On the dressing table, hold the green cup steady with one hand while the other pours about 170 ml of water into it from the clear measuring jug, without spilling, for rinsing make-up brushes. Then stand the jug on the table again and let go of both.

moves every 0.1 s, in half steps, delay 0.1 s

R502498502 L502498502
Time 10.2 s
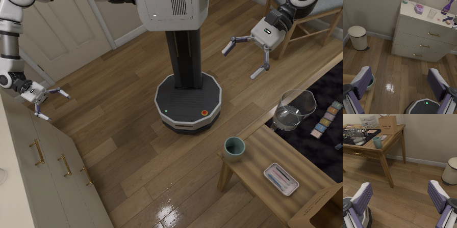C558 R366639351581537455449508415096e348570433 L527606350426550455439479577096e599540436

R508502503500498500500 L504502502498502496500
R518508499500496500500 L504508500495504492500
R538518497498492500500 L506520496487508483500
R559528495498488500500 L511532493482510474500
R579540492498484498500 L515544489477516464500
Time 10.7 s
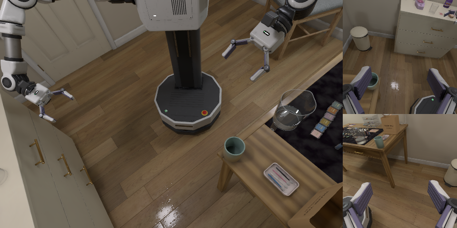C558 R371641351583537457452507413096e350570430 L527609350428553455441489580096e598539435

R593546491498482498500 L517550489471520458500
R601550490496480498500 L519550489470524453500
R603552490496480498500 L519550489470526451500
R603554490496480498500 L521548490472528452500
R603554490496480498500 L519546489472530454500
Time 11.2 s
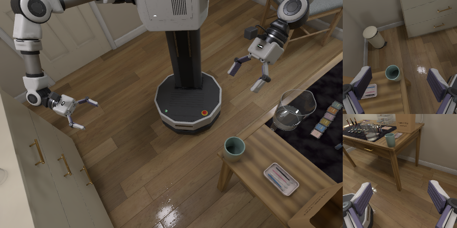C558 R395654348589535471467506406096e363575415 L531621346442566453461528588096e593538429

R603554490496480498500 L519544489474532454500
R603552490496480498500 L517542489474532454500
R589544491496482498500 L517540491481524460500
R567532495498486498500 L515540491490510471500
R548524498498490498500 L517538489496500478500
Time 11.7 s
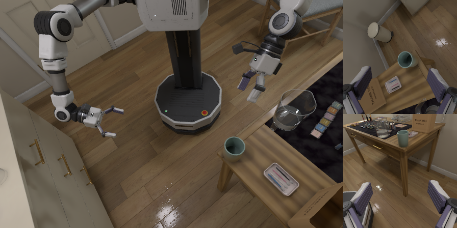C558 R419667345593533486484504401096e381587402 L536633343456575451498554584096e586538422

R542520497498492500500 L515540489498494480500
R544522496498492500500 L515540489496494478500
R563532493498488498500 L519550487494500469500
R585546493498482498500 L523560486491508459500
R599552490496480498500 L521556486488522455500
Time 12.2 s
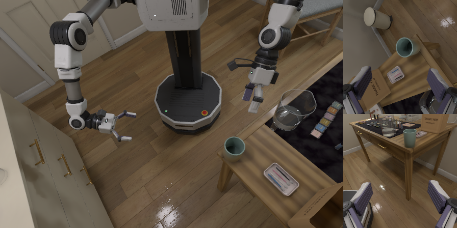C558 R433674343595532495493503400096e391595397 L540645339473581447509557582096e578539414

R601552488496480498500 L513542489486534455500
R591548491496484498500 L506530494485540457500
R581540494496486498500 L502526496487542457500
R558530497496490498500 L498526494487544457500
R538520497498492500500 L497526492487544457500
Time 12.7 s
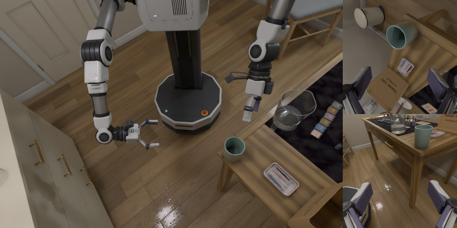C558 R455686340595530509510500400096e407615394 L542655336487582443554553565096e569543404

R518508499 L494526494487544459500
L492524495487544459500
R500498504 L490524495489546459500
L488524495489546459500
L486522495489546461500
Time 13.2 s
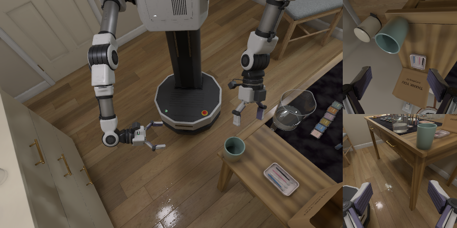C558 R459688340594531512512500401096e411621395 L541662334493579439589532531096e561547397

L484522497489544463500
L482520499489542465500
L482518499490536469500
L486514501494528477500
L490508501495518486500
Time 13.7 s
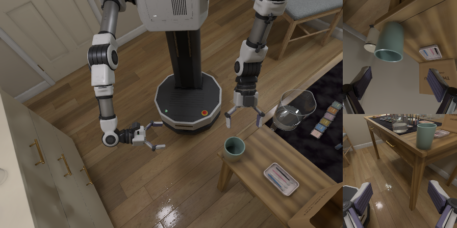C558 R459688340595531511512500401096e411621395 L537668332494575435600504496096e553552392

L496504502496510494500
hold
hold
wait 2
L500496504
R498496506 L500494504
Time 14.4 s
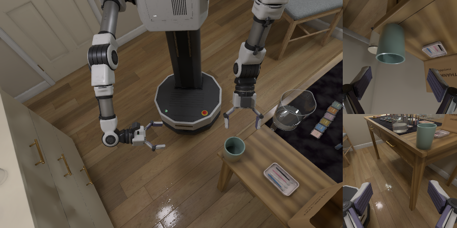C558 R459688340595531511512500401096e411621395 L536669332493574434599500489096e552553391

hold
R498496506 L498496504
hold
R500496504
hold
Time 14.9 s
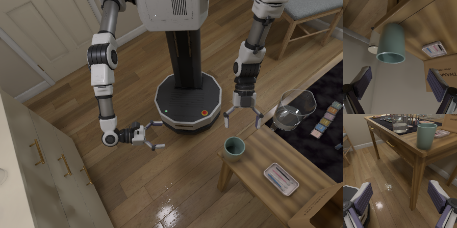C558 R459688340595531511512500401096e411620395 L536668333493574434599500489096e552553391

L498502500
L492508495
L485520489
L475532482
L472542474
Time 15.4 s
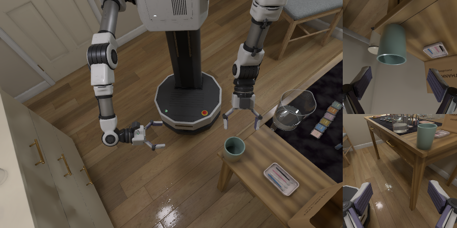C558 R459688340594531511512500401096e411620395 L535670331493574434599500489096e549554389

L474546468
L481546464
L489544465
L495540467
L496534470
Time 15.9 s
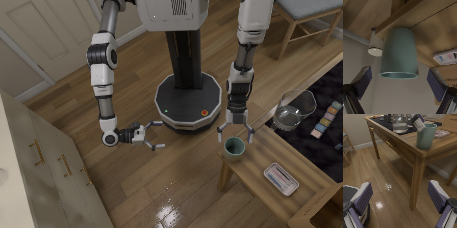C558 R459688340595531511512500401096e411620395 L530682323493575434599500489096e540566383

L496526476
L497516486
L498508494
L500502498
hold
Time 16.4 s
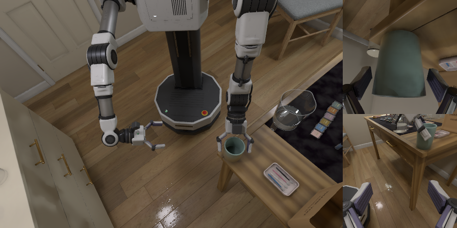C558 R459688340595531511512500401096e411620395 L529688317493575434599500489096e538573380

hold
L500498502500500500460
L500498502500500500460
L500496502500500500460
L500496502500500500460
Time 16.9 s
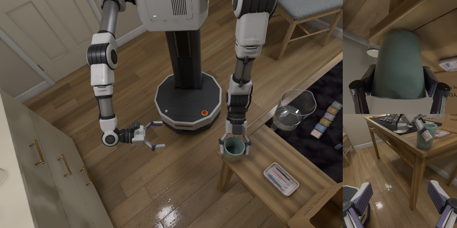C558 R459688340595531511512500401096e411620395 L529689317493574434599500489073e538574379

L498498502500500500490
L498498502500500500490
L500498502500500500490
L500498502
L500496502
L500488502
L500476502
L500460502
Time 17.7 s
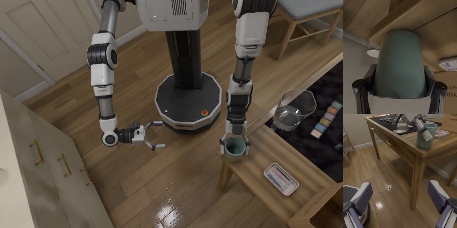C558 R459688340595531511512500401096e411620395 L529688317493575434599500489073e538573380

L498450504
L498444504
L498450504
L500462502
L500476500
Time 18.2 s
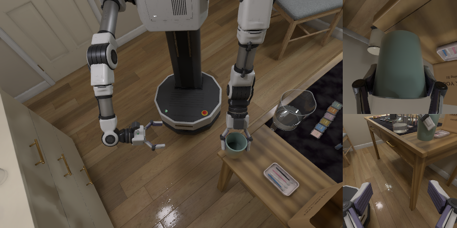C558 R459688340595531511512500401096e411620395 L529677317493575434599500489073e539564384

L500488500
hold
hold
L489494507498504500500
L479492512500510500500
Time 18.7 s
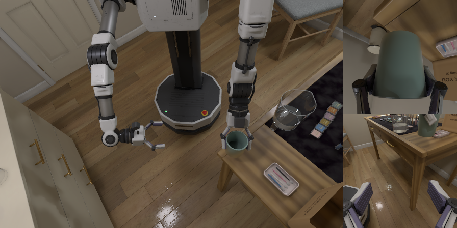C558 R459688340595531511512500401096e411620395 L529675317493575434599500489073e540561385

L462488521500516500500
L448486526500524500500
L429488532500532500500
L417490538500538500500
L408496543500542500500
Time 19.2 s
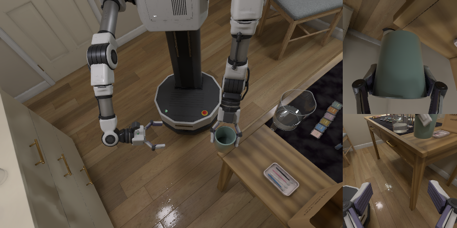C558 R459688340595531511512500401096e411620395 L517673322481575436596500471073e535559386

L406504545500544502500
L406512545500546502500
L408522547500546502500
L410530545502544502500
L412536543502542502500
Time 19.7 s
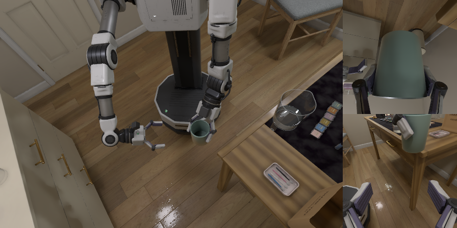C558 R459688340595531511512500401096e411620395 L494676333460574447579499439073e520560388

L423536540500538502500
L435532535500532502500
L454526526500522500500
L469518518500514500500
L485508511500508500500
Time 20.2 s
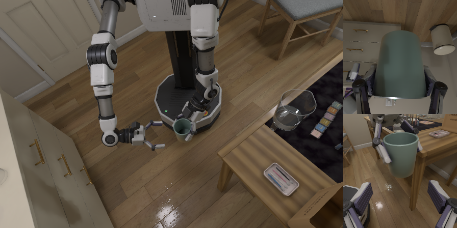C558 R459688340595531511512500401096e411620395 L478684340447575460561500420073e509568387

hold
hold
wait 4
L502498502
hold
hold
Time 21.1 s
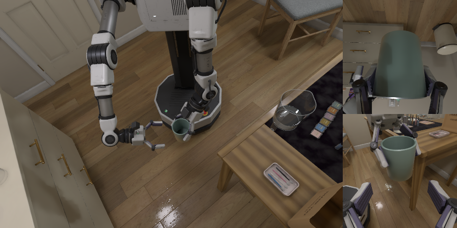C558 R459688340595531511512500401096e411620395 L477685341446575461559500419073e507569387

L500498502
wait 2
R512500505
R525506508
R547512510
R559516511
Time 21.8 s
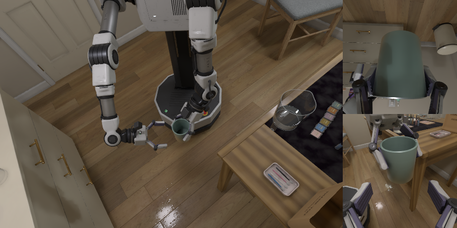C558 R462689340595530512512500401096e412620395 L477685341446575461559500419073e507569387

R567518511
R565518511
R561516511
R551514510
R535508509
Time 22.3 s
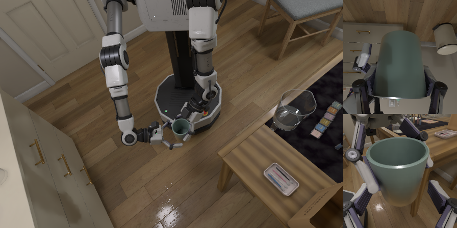C558 R478694342594531512512500401096e421624395 L477685341446575461559500419073e507569387

R520502506
R508500505
hold
hold
R500498504500500500460
R500498504500500500460
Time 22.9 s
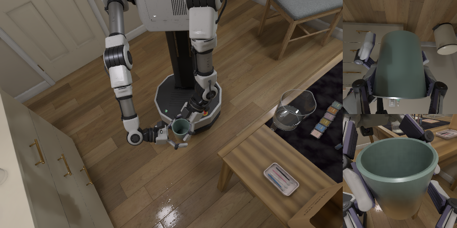C558 R482695343595531511512500401096e424626396 L477685341446575461559500419073e508569387

R500498504500500500460
R500496504500500500460
R500496504500500500490
R500496504500500500490
R500498504500500500490
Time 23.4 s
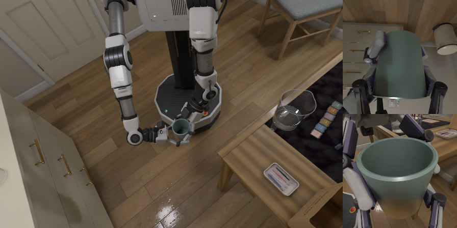C558 R482695343595530512512500401070e424626396 L477685341446575461559500419073e508569387

hold
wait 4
L500498502500500500523
hold
hold
hold
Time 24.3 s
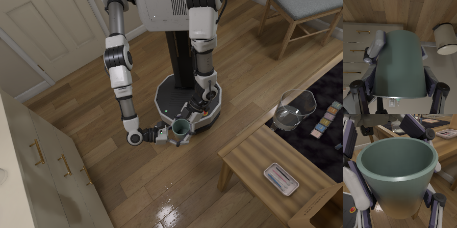C558 R482695343595530512512500401070e424627396 L477685341446575461559500419085e508569387

hold
hold
L504494504
L509486509
L517474515
L528460524
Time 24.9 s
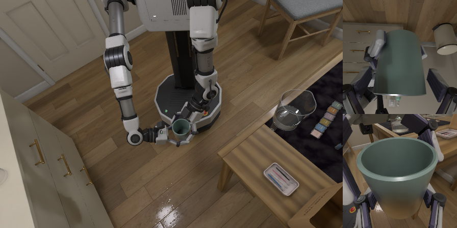C558 R482695342595530512512500401070e424627396 L478684341446575461559500419096e508568387

L538450527498496502486
L546446524496488502500
L553454518494478502474
L561466511492466501500
L570482504490456501489
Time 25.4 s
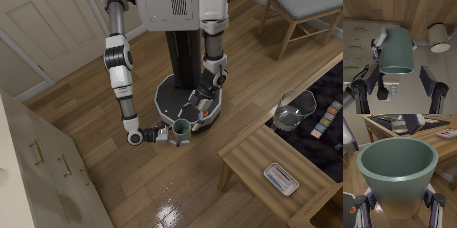C558 R482695343595530512512500401070e424627396 L488673346449573455565499424070e515557391

L580496498488450501500
R500496504 L589508497488446501487
L600516500486444501500
L606520502486444501487
L612522505486442501500
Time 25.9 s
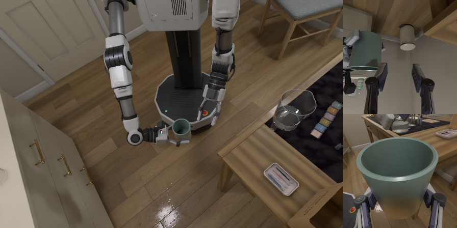C558 R482695343595530512512500401070e424626396 L508672346471567432590495456047e523557388

L616524507486442499492
L615522511486442499500
L613518513484442499500
L609510517484442501500
L603502518486442501500
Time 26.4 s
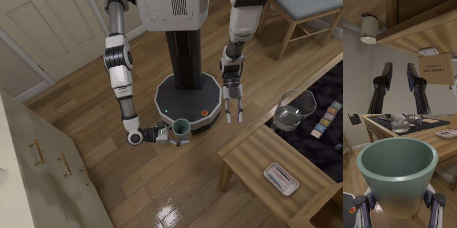C558 R482695343595531512512500401070e424626396 L536678347505558419600494502028e536568382

L595492520486442501500
L583484521486444499500
L567478521488450499500
L549478518490460499500
L531482513492472499500
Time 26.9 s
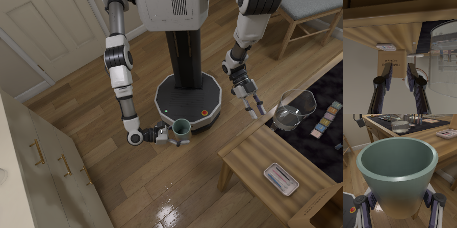C558 R482695343595531512512500401070e424626396 L558676352541550424589498546028e541572380

L515488507496482500500
L506492504
hold
hold
hold
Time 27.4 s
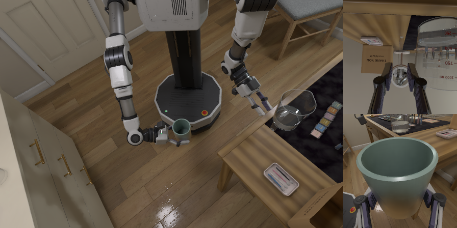C558 R482695343595531512512500401070e424627396 L562674353551548428581500558028e540570381

L504504494
L513510485
L522520474
L529526466
L531528462500502500500
L529524462
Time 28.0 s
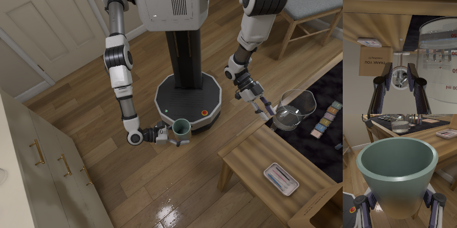C558 R482695343595531512512500401070e424626396 L566678348551547428581500558028e546574380

L523520468
L518514473
L511510483
L507504493
L502502498
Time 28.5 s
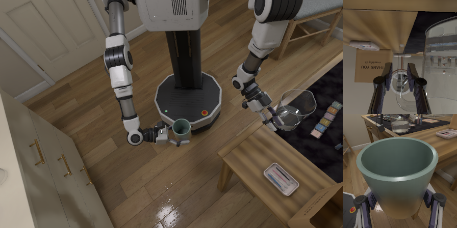C558 R482695343595531512512500401070e424626396 L572683340551547428582500558028e553579379

hold
hold
L500496502500500500472
hold
hold
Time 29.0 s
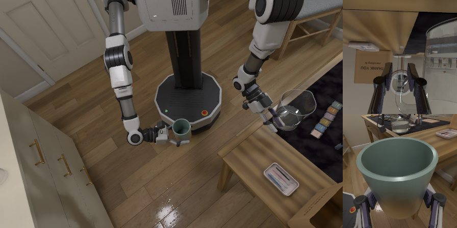C558 R482695343595531512512500401070e424626396 L573683339551548428582500558028e554579379

hold
L498498502498500500500
hold
L498498502
L498490502
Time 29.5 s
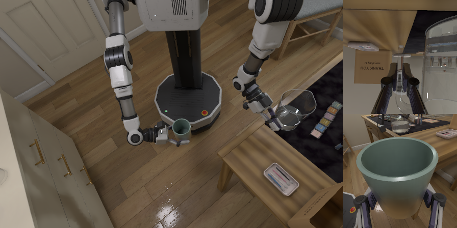C558 R482695343595531512512500401070e424627396 L573683339551547429582498558009e554579379

L498480502
L498466502
L500458502
L498458502
L498468504
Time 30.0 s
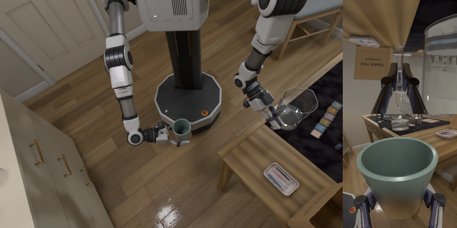C558 R482695342595531512512500401070e424626396 L573678339550547428582501558009e556574381

L498480504
hold
hold
L500496504502500496500
hold
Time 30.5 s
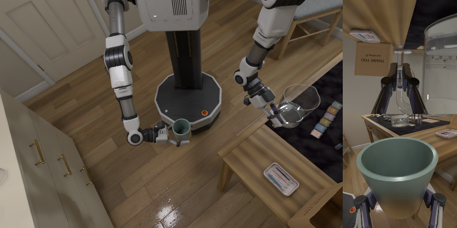C558 R482695343594531512512500401070e424626396 L573675339550547428582501558009e557571382

hold
L490492501502504496500
L480488500502508496500
L466480497502516496500
L452476496500522496500
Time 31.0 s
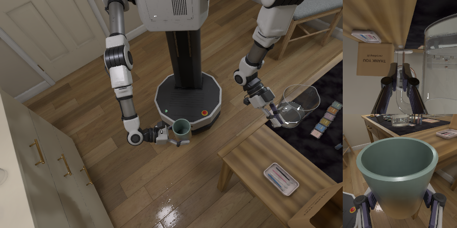C558 R482695343594531512512500401070e424626396 L571674339549547427583500556009e556570382

L436468493500530496500
L426466494502534498500
L420462496502540498500
L418460499502542498500
L421462504500542498500
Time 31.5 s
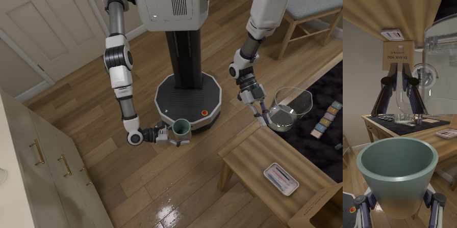C558 R482695343595530512512500401070e424626396 L556668337530548417594500533009e550564384

L423464506500542498500
L423466510500544500500
L427466512500544500500
L430468517500542502500
L432468521502542504500
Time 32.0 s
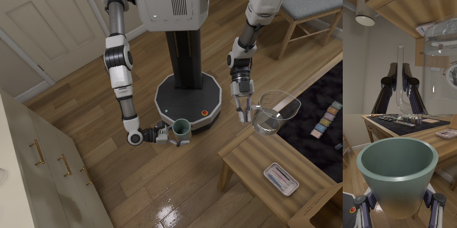C558 R482695343595530512512500401070e424626396 L537660338498548412600501498009e550556389

L436472525502542504500
L440472525502542504500
L444474528502542506500
L445474530503542508500
L447476534505540508500
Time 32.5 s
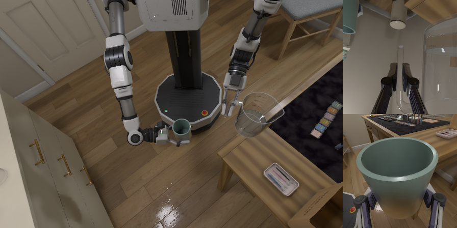C558 R482695343595531512512500401070e424626396 L522654343465548420593508464009e556551393

L451476536505540508500
L453478536505540508500
L455480537507540509500
L457482539509540509500
L461484541509538509500
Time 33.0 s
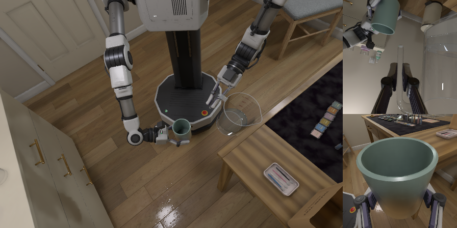C558 R482695343595531512512500401070e424626396 L509649351436548440574520436009e564548397

L463486541509538509500
L465488539511536509500
L465490541513536509500
L464490543515536509500
L466492543517536509500
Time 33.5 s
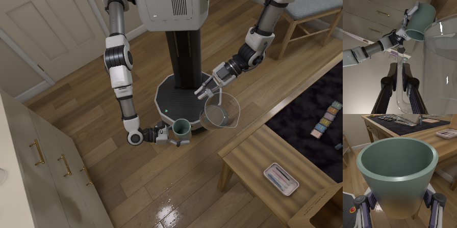C558 R482695343594531512512500401070e424626396 L500647361416546469548535420009e564548398

L466494543519536508500
L466496543520534506500
L464498543520532506500
L464500545522530506500
L464502545524530504500
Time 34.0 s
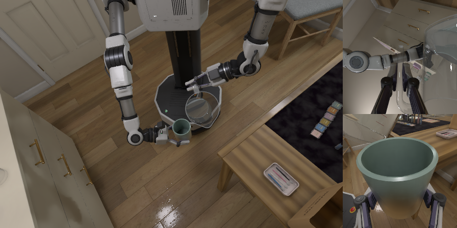C558 R482695343594531512512500401070e424626396 L491647371409542504520553418009e553550393

L464506545524528502500
L462506543524526502500
L467506537522522502500
L473504532518518501500
L480502524512512501500
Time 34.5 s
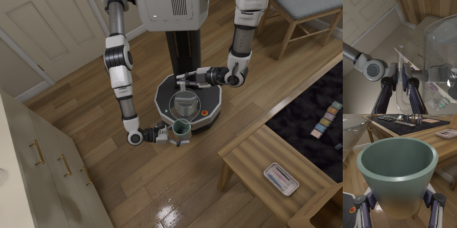C558 R482695343595531512512500401070e424626396 L483648381413535534500570429009e537555389

L487502517508508501500
L493500509
hold
hold
hold
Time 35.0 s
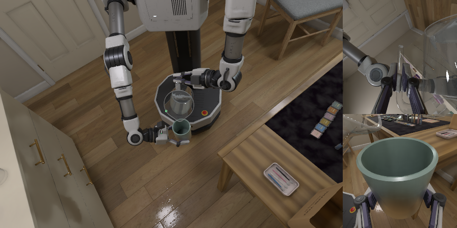C558 R482695343595531512512500401070e424626396 L480649384415532542495576435009e531557387

L500496502496500502500
hold
hold
hold
hold
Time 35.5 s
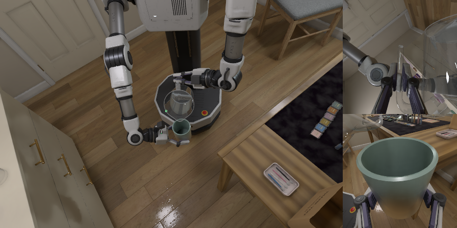C558 R482695343595531512512500401070e424626396 L480649384415531542495575434009e531557387

hold
hold
hold
hold
hold
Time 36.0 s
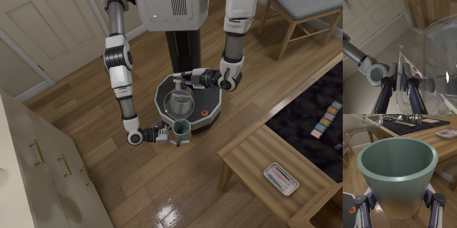C558 R482695343595531512512500401070e424626396 L480649384415531542495575434009e531557387

L498494500502500500500
L498488498506500500500
L498482494510500499500
L499476490512500499500
L499476488514500499500
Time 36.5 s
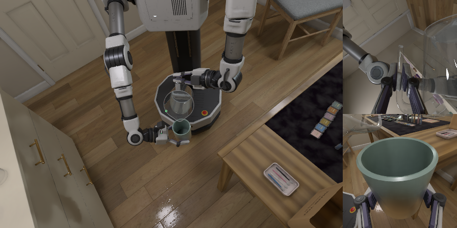C558 R482695343595531512512500401070e424626396 L480648384415530544495578437009e531557387

L499478490512498501500
L499482492510498501500
L498484494508500501500
L498488496506500500500
L496490496506500500500
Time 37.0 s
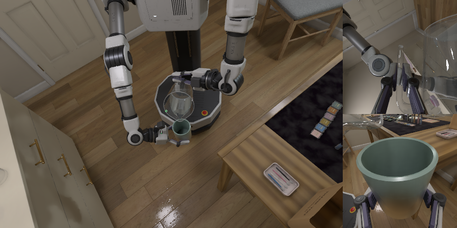C558 R482695343595531512512500401070e424626396 L480643380415525546496584446009e531557387

L498490496
L498490496504500498500
L498488496506500498500
L498490496506500500500
L498490496506498500500
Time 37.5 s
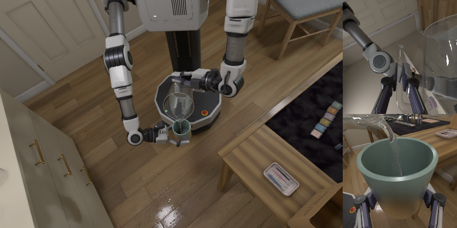C558 R482695343595531512512500401070e424626396 L479642379415523548496587451009e531558387

L498490496504498500500
L498488496506500500500
L498490496506500500500
L498490496506500498500
L498490496504500498500
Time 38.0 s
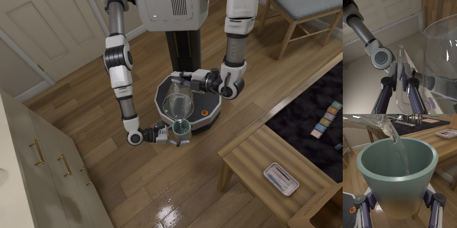C558 R482695343595531512512500401070e424626396 L479640377415520549496590457009e531558387

L498490496504500500500
L498490496504500500500
L498490496506500500500
L498490496506500500500
L498492496506500500500
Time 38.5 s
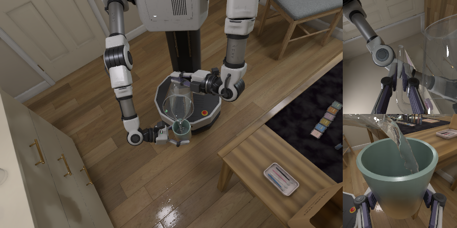C558 R482695343595531512512500401070e424626396 L479638375415518550497592461009e531559387

L498490496506500498500
L498490496506500498500
L498492496504498500500
L498494496504498500500
L498494498
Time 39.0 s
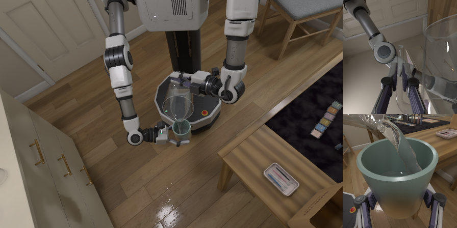C558 R482695343595531512512500401070e424626396 L479637373415516551497594467009e531560386

hold
hold
hold
hold
hold
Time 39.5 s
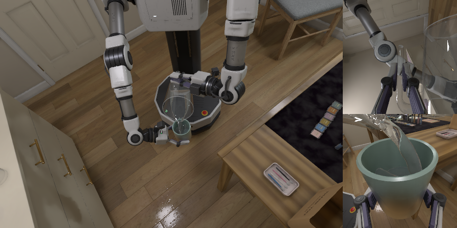C558 R482695343595531512512500401071e424626396 L479636373415515551498595468009e531560386

hold
L500498504
L499500508496500500500
L501506514490500501500
L500512520484502501500
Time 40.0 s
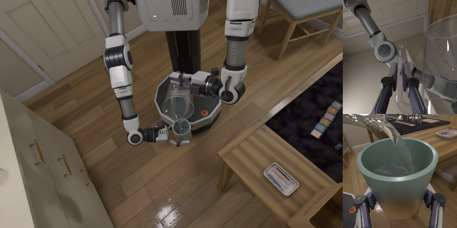C558 R482695343595531512512500401071e424626396 L479636373415516551498594467009e531560386

L502520528478502500500
L501526534474502502500
L501530536470500502500
L501534534470500500500
L502532530472502500500
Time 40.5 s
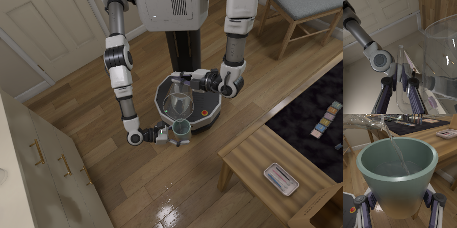C558 R482695343595530512512500401071e424626396 L479642379415523547496586449009e531558387

L502528526476502500500
L501520518482502501500
L501512512488500499500
L500504506494500500500
hold
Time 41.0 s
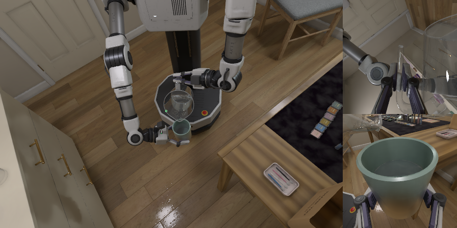C558 R482695343595531512512500401071e424626396 L480649384415531542495576435009e531557387

hold
hold
hold
hold
hold
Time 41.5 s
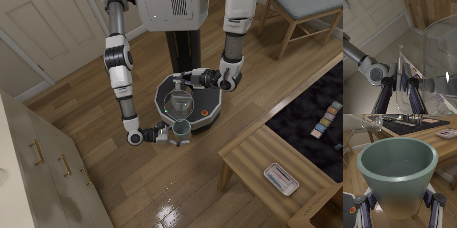C558 R482695343595531512512500401071e424626396 L480649384415531542495575434009e531557387

hold
hold
L504496498496498500500
L509494493492494499500
L517490485486488501500
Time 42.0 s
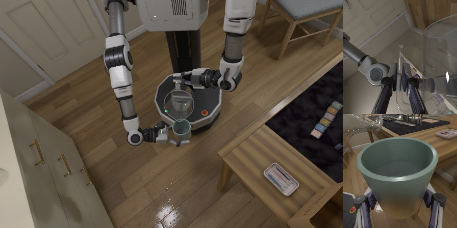C558 R482695343595530512512500401071e424626396 L480649384415532542495575434009e531557387

L524488478480484500500
L531488468476480498500
L535488463474476498500
L535488459472472498500
L535490461472470496500
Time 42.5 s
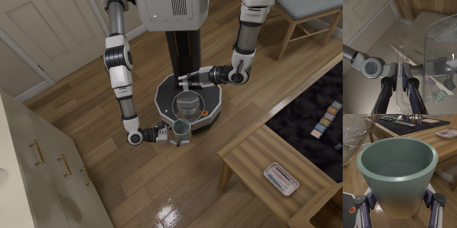C558 R482695343595530512512500401071e424626396 L486647377410537523507563423009e544552390

L533494463472470494500
L533494463475468492500
L531496462477466492500
L531498462479466492500
L531500462479466490500
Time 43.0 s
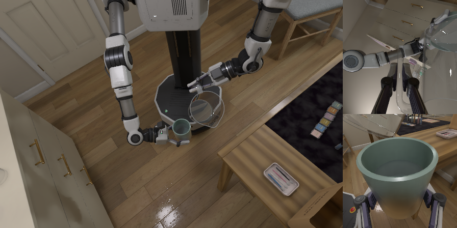C558 R482695343595531512512500401071e424627396 L495646367410543489531544416009e560549396

L533502463481466488500
L533504463483464489500
L533506463483462489500
L535506465485462487500
L537508465485462487500
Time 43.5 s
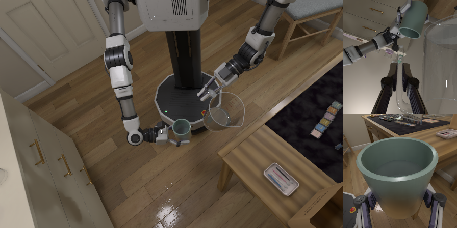C558 R482695343595531512512500401071e424627396 L504648357422546457559528424009e566548398

L539508467487462487500
L541512467489462487500
L543512469491460487500
L547514470491460487500
L548514472491460487500
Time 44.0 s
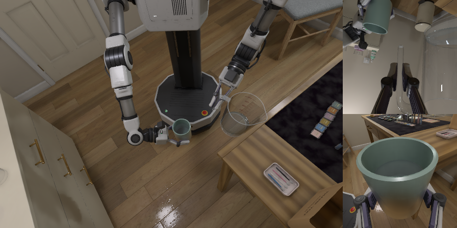C558 R482695343594531512512500401071e424627396 L514651348446548431583514445009e562549396

L550516474493460489500
L552518476495460490500
L556520478495458490500
L560522481497458490500
L562520483497458492500
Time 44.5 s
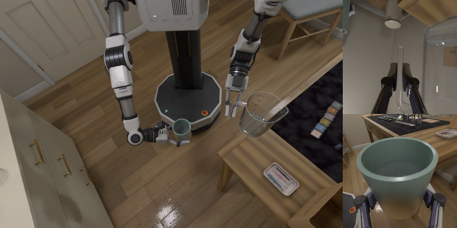C558 R482695343594531512512500401071e424626396 L528656341477548415597505476009e555553392

L565522485498458494500
L567524489498456494500
L571526494498456494500
L572526498498458494500
L576528502498458496500
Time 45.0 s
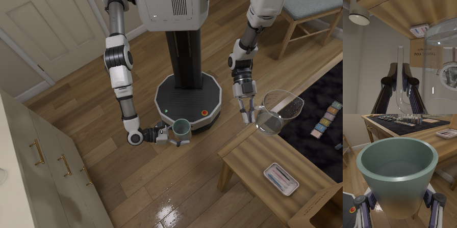C558 R482695343594531512512500401071e424626396 L544663337510548413599501511009e550559387

L578530504498458498500
L578532508500458498500
L575532510500460498500
L565536511498466498500
L553538510498472498500
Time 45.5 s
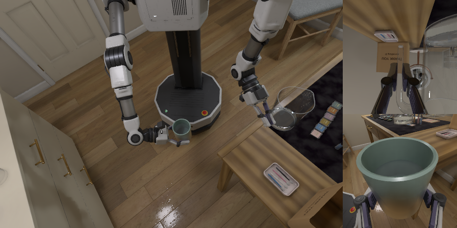C558 R482695343594531512512500401071e424626396 L564671338539548421590500544009e554567383

L535538509498480498500
L520534506500488498500
L508528505
L502518504
L500510504
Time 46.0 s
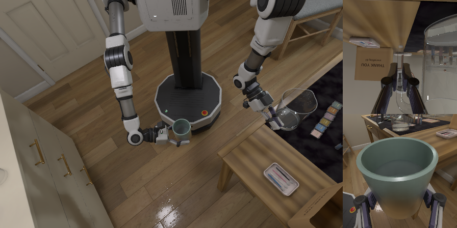C558 R482695342594531512512500401071e424626396 L573681339550547428582500557009e555577380

L498504504
hold
hold
L500500502
hold
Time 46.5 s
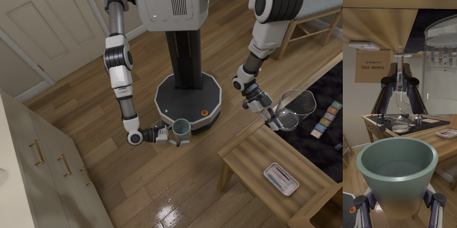C558 R482695343595531512512500401071e424627396 L572683339551547428582498557009e554579379

hold
L498496504500500500500
hold
hold
hold
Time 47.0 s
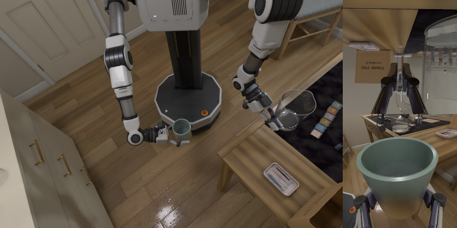C558 R482695343594531512512500401071e424627396 L572683339551547428582498557009e553579379

hold
hold
hold
hold
L498496502500500500520
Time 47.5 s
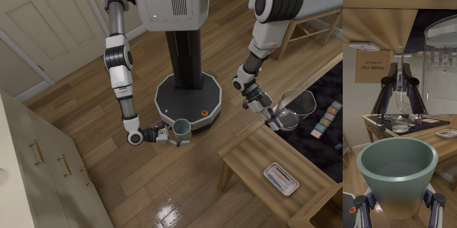C558 R482695343595531512512500401071e424626396 L572683339551547428582498557009e553579379

hold
hold
hold
L500498504
L495496510498498502500
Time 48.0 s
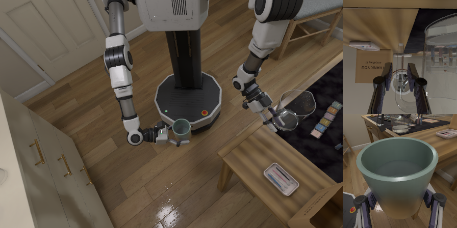C558 R482695343595531512512500401071e424626396 L572682339551547428582498557029e553578379

L491492517
L482482529
L473474538500500500506
L464470543500502500500
L457472541500506500516
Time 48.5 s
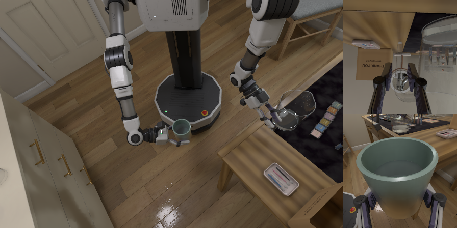C558 R482695343595531512512500401071e424627396 L569680344551548428582500558030e550576379

L448482528502516498500
L439492511506526498512
L430504492508536499500
L425510480510544499513
L419510480512550497500
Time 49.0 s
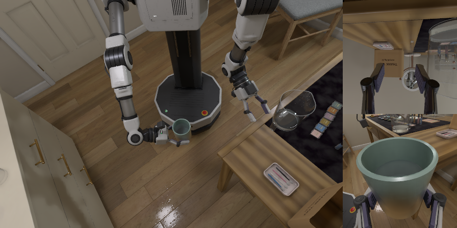C558 R482695343595531512512500401071e424627396 L556677349539550423590497544057e540572380

L415504483512554497512
L412498491514554499500
L410492497514554499512
L407486503514554499500
L407484509512556499507
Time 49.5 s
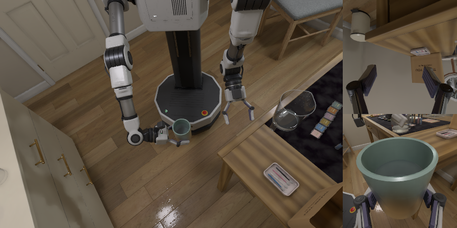C558 R482695343595531512512500401071e424627396 L536678345506558419600493502090e536568382

L405480510512556499500
L405480512514556499500
L405478512514554499500
L405478512514554499500
L405480510514554501500
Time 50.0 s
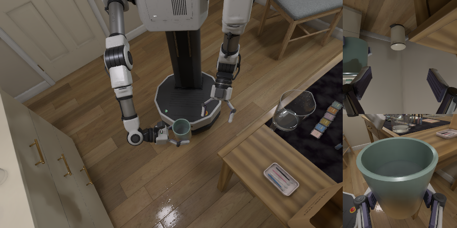C558 R482695343595531512512500401071e424627396 L513674347473567431590493458096e529559387

L407484507514554499500
L417488503512548499500
L430490502510542499500
L448494502506532500500
L468496499504522500500
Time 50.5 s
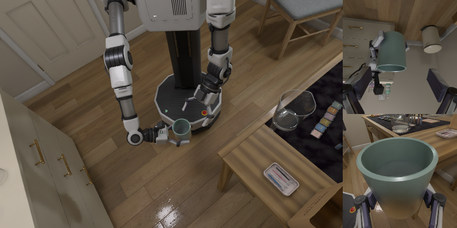C558 R482695343595530512512500401071e424627396 L491671348450574454566498425096e518554392

L484498501
hold
hold
L498498502
L494504498
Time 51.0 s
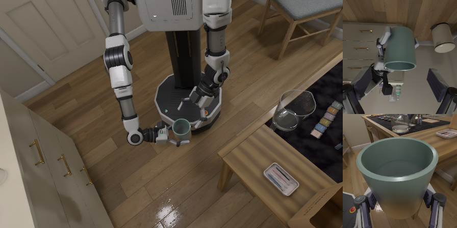C558 R482695343595530512512500401071e424626396 L487671348446575461559500419096e516554392

L489514493
L481526488
L473534484
L469538482
L469538482
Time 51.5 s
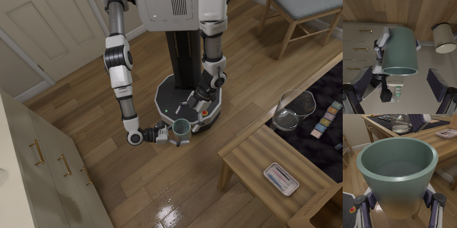C558 R482695343594531512512500401071e424626396 L484676346446575461559500419096e513559390

L473534484
L479528486
L485518493
L492510497
L496502500
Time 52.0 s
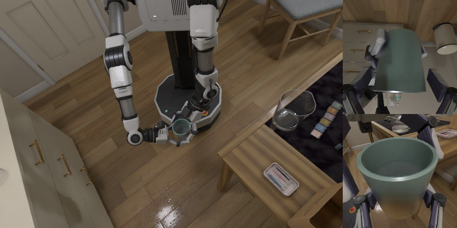C558 R482695343595531512512500401071e424626396 L477684341446575461559500419096e508568387

hold
hold
L500498502500500500460
L500498502500500500460
L500498502500500500460
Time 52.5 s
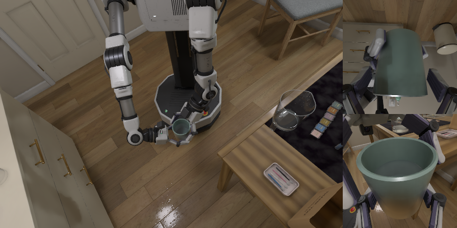C558 R482695343595530512512500401071e424626396 L477685341446575461559500419096e507569387

L502498504500500500460
L500498504500500500490
L500498504500500500490
L500498504500500500490
hold
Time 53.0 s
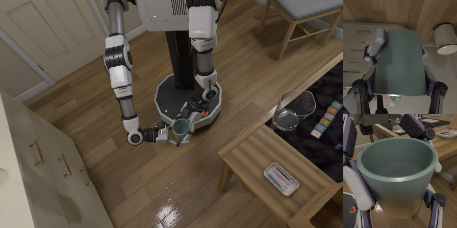C558 R482695343595530512512500401071e424626396 L477685341446575461559500419073e507569387

hold
hold
hold
R500496504500500500525
hold
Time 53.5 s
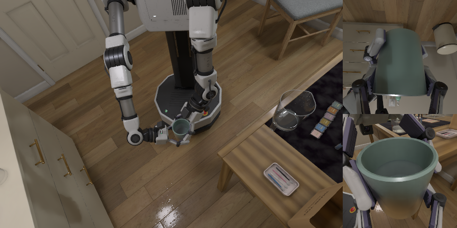C558 R482695343595531512512500401071e424626396 L477685341446575461559500419073e507569387

R498496504
hold
L500496502
hold
R496496504
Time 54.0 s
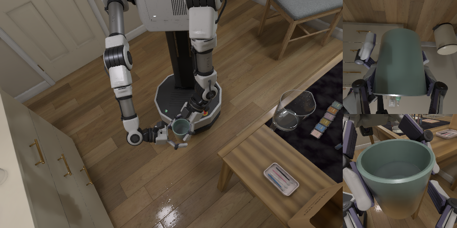C558 R482695342595531512512500401096e424626396 L477685341446575461559500419073e507569387

R486492503
R468484501 L504494500500498500500
R448476498 L510488497500496500500
R430468494 L523482492500490500500
R414462493 L537474487500484500500
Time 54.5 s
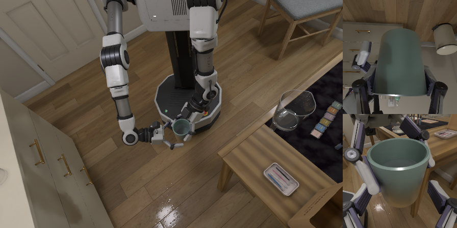C558 R476693342595531511512500401096e421623395 L478684340446575460560500420073e508569387

R414460495 L552466480500476500500
R422464496 L564460473498470500500
R438472497 L575460468498464500500
R456480499 L583464466500462500500
R476486500 L585468465500460500500
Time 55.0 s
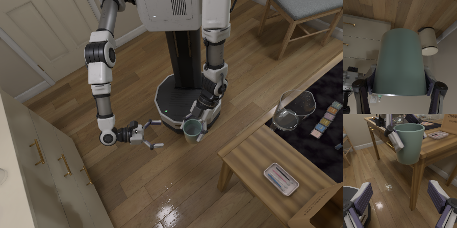C558 R456685340595531511512500401096e409617394 L491677334456574450575500434073e518562387

L585476465500460498500
R498496504 L585482465500460498500
L585490465500458498500
L583498464500460498500
L577508468498462498500
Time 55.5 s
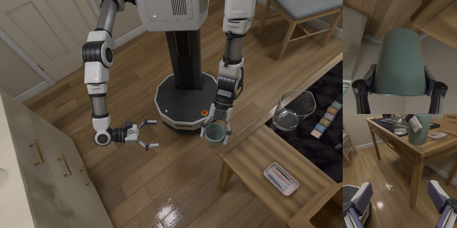C558 R453683339594531512512500401096e407616394 L512672325474575439593501462073e532558387

L566518473498468498500
L554528478498472500500
L539536485500480500500
L525540492500488498500
L512540497500494498500
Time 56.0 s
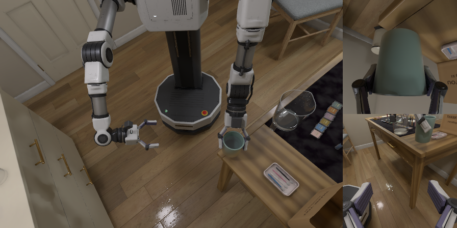C558 R453683339594531512512500401096e407616394 L528678318490574434599501486073e539564383

L504536500
L500528502
L498520504
L498510504
L500504504
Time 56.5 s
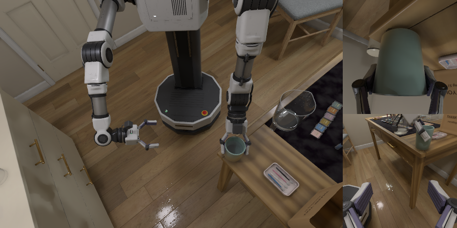C558 R453683339594531512512500401096e408616394 L529687317493574434599500489073e538572380

hold
hold
hold
L500496502500500500500
hold
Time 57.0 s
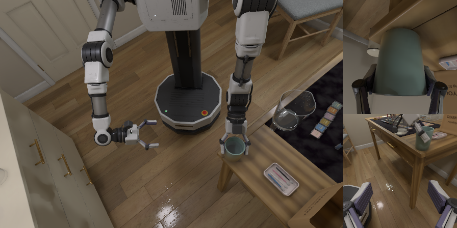C558 R453683339595531512512500401096e408617394 L529688317493574433599500489073e538573380

hold
hold
L500496504
hold
hold
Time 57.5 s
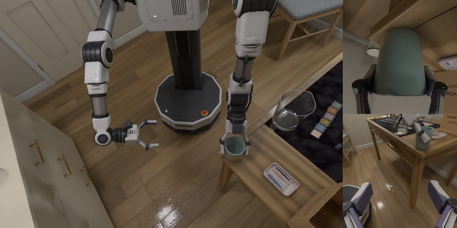C558 R453683339595531512512500401096e407617394 L529688317493574433599500489073e538573380

hold
L500498502500500500523
hold
hold
hold
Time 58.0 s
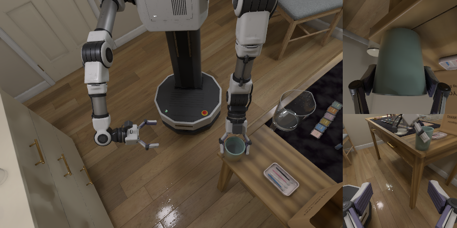C558 R453683339595531512512500401096e408616394 L529688317493574433599500489088e538573380

L500496504
L499490510
L500478522
L503462538
L506444553
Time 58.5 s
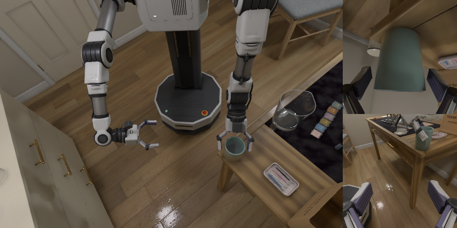C558 R453683339595531512512500401096e408617394 L529686319493574433599500489096e539571380

L507426567
L506418573
L506424571
L505436559502500500500
L503454542
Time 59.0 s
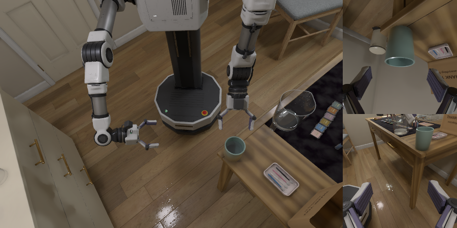C558 R453683339595530512512500401096e407617394 L531669334493574433599500489096e544553390

L502468528
hold
L500494506
hold
hold
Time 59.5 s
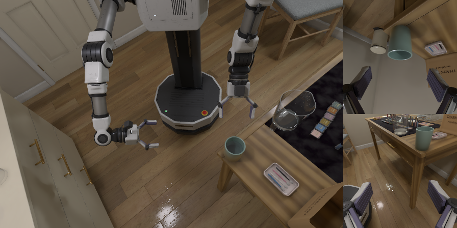C558 R453683339595531512512500401096e407617394 L532663340492575434599500489096e547546395

hold
hold
L500498502
hold
hold
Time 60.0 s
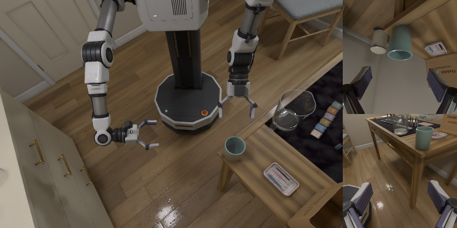C558 R453683339595531512512500401096e408617394 L532663340493575434599500489096e547546395

hold
hold
hold
hold
hold
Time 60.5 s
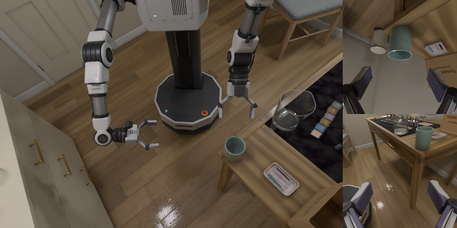C558 R453683339595531512512500401096e408617394 L532663340493575434599500489096e547546395

hold
hold
hold
hold
hold
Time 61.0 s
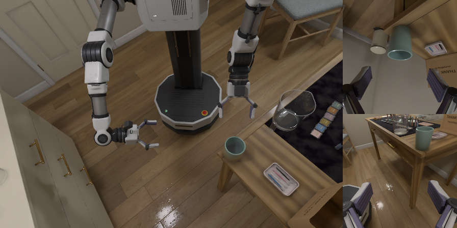C558 R453683339595531512512500401096e407617394 L532663340493575434599500489096e547546395

done
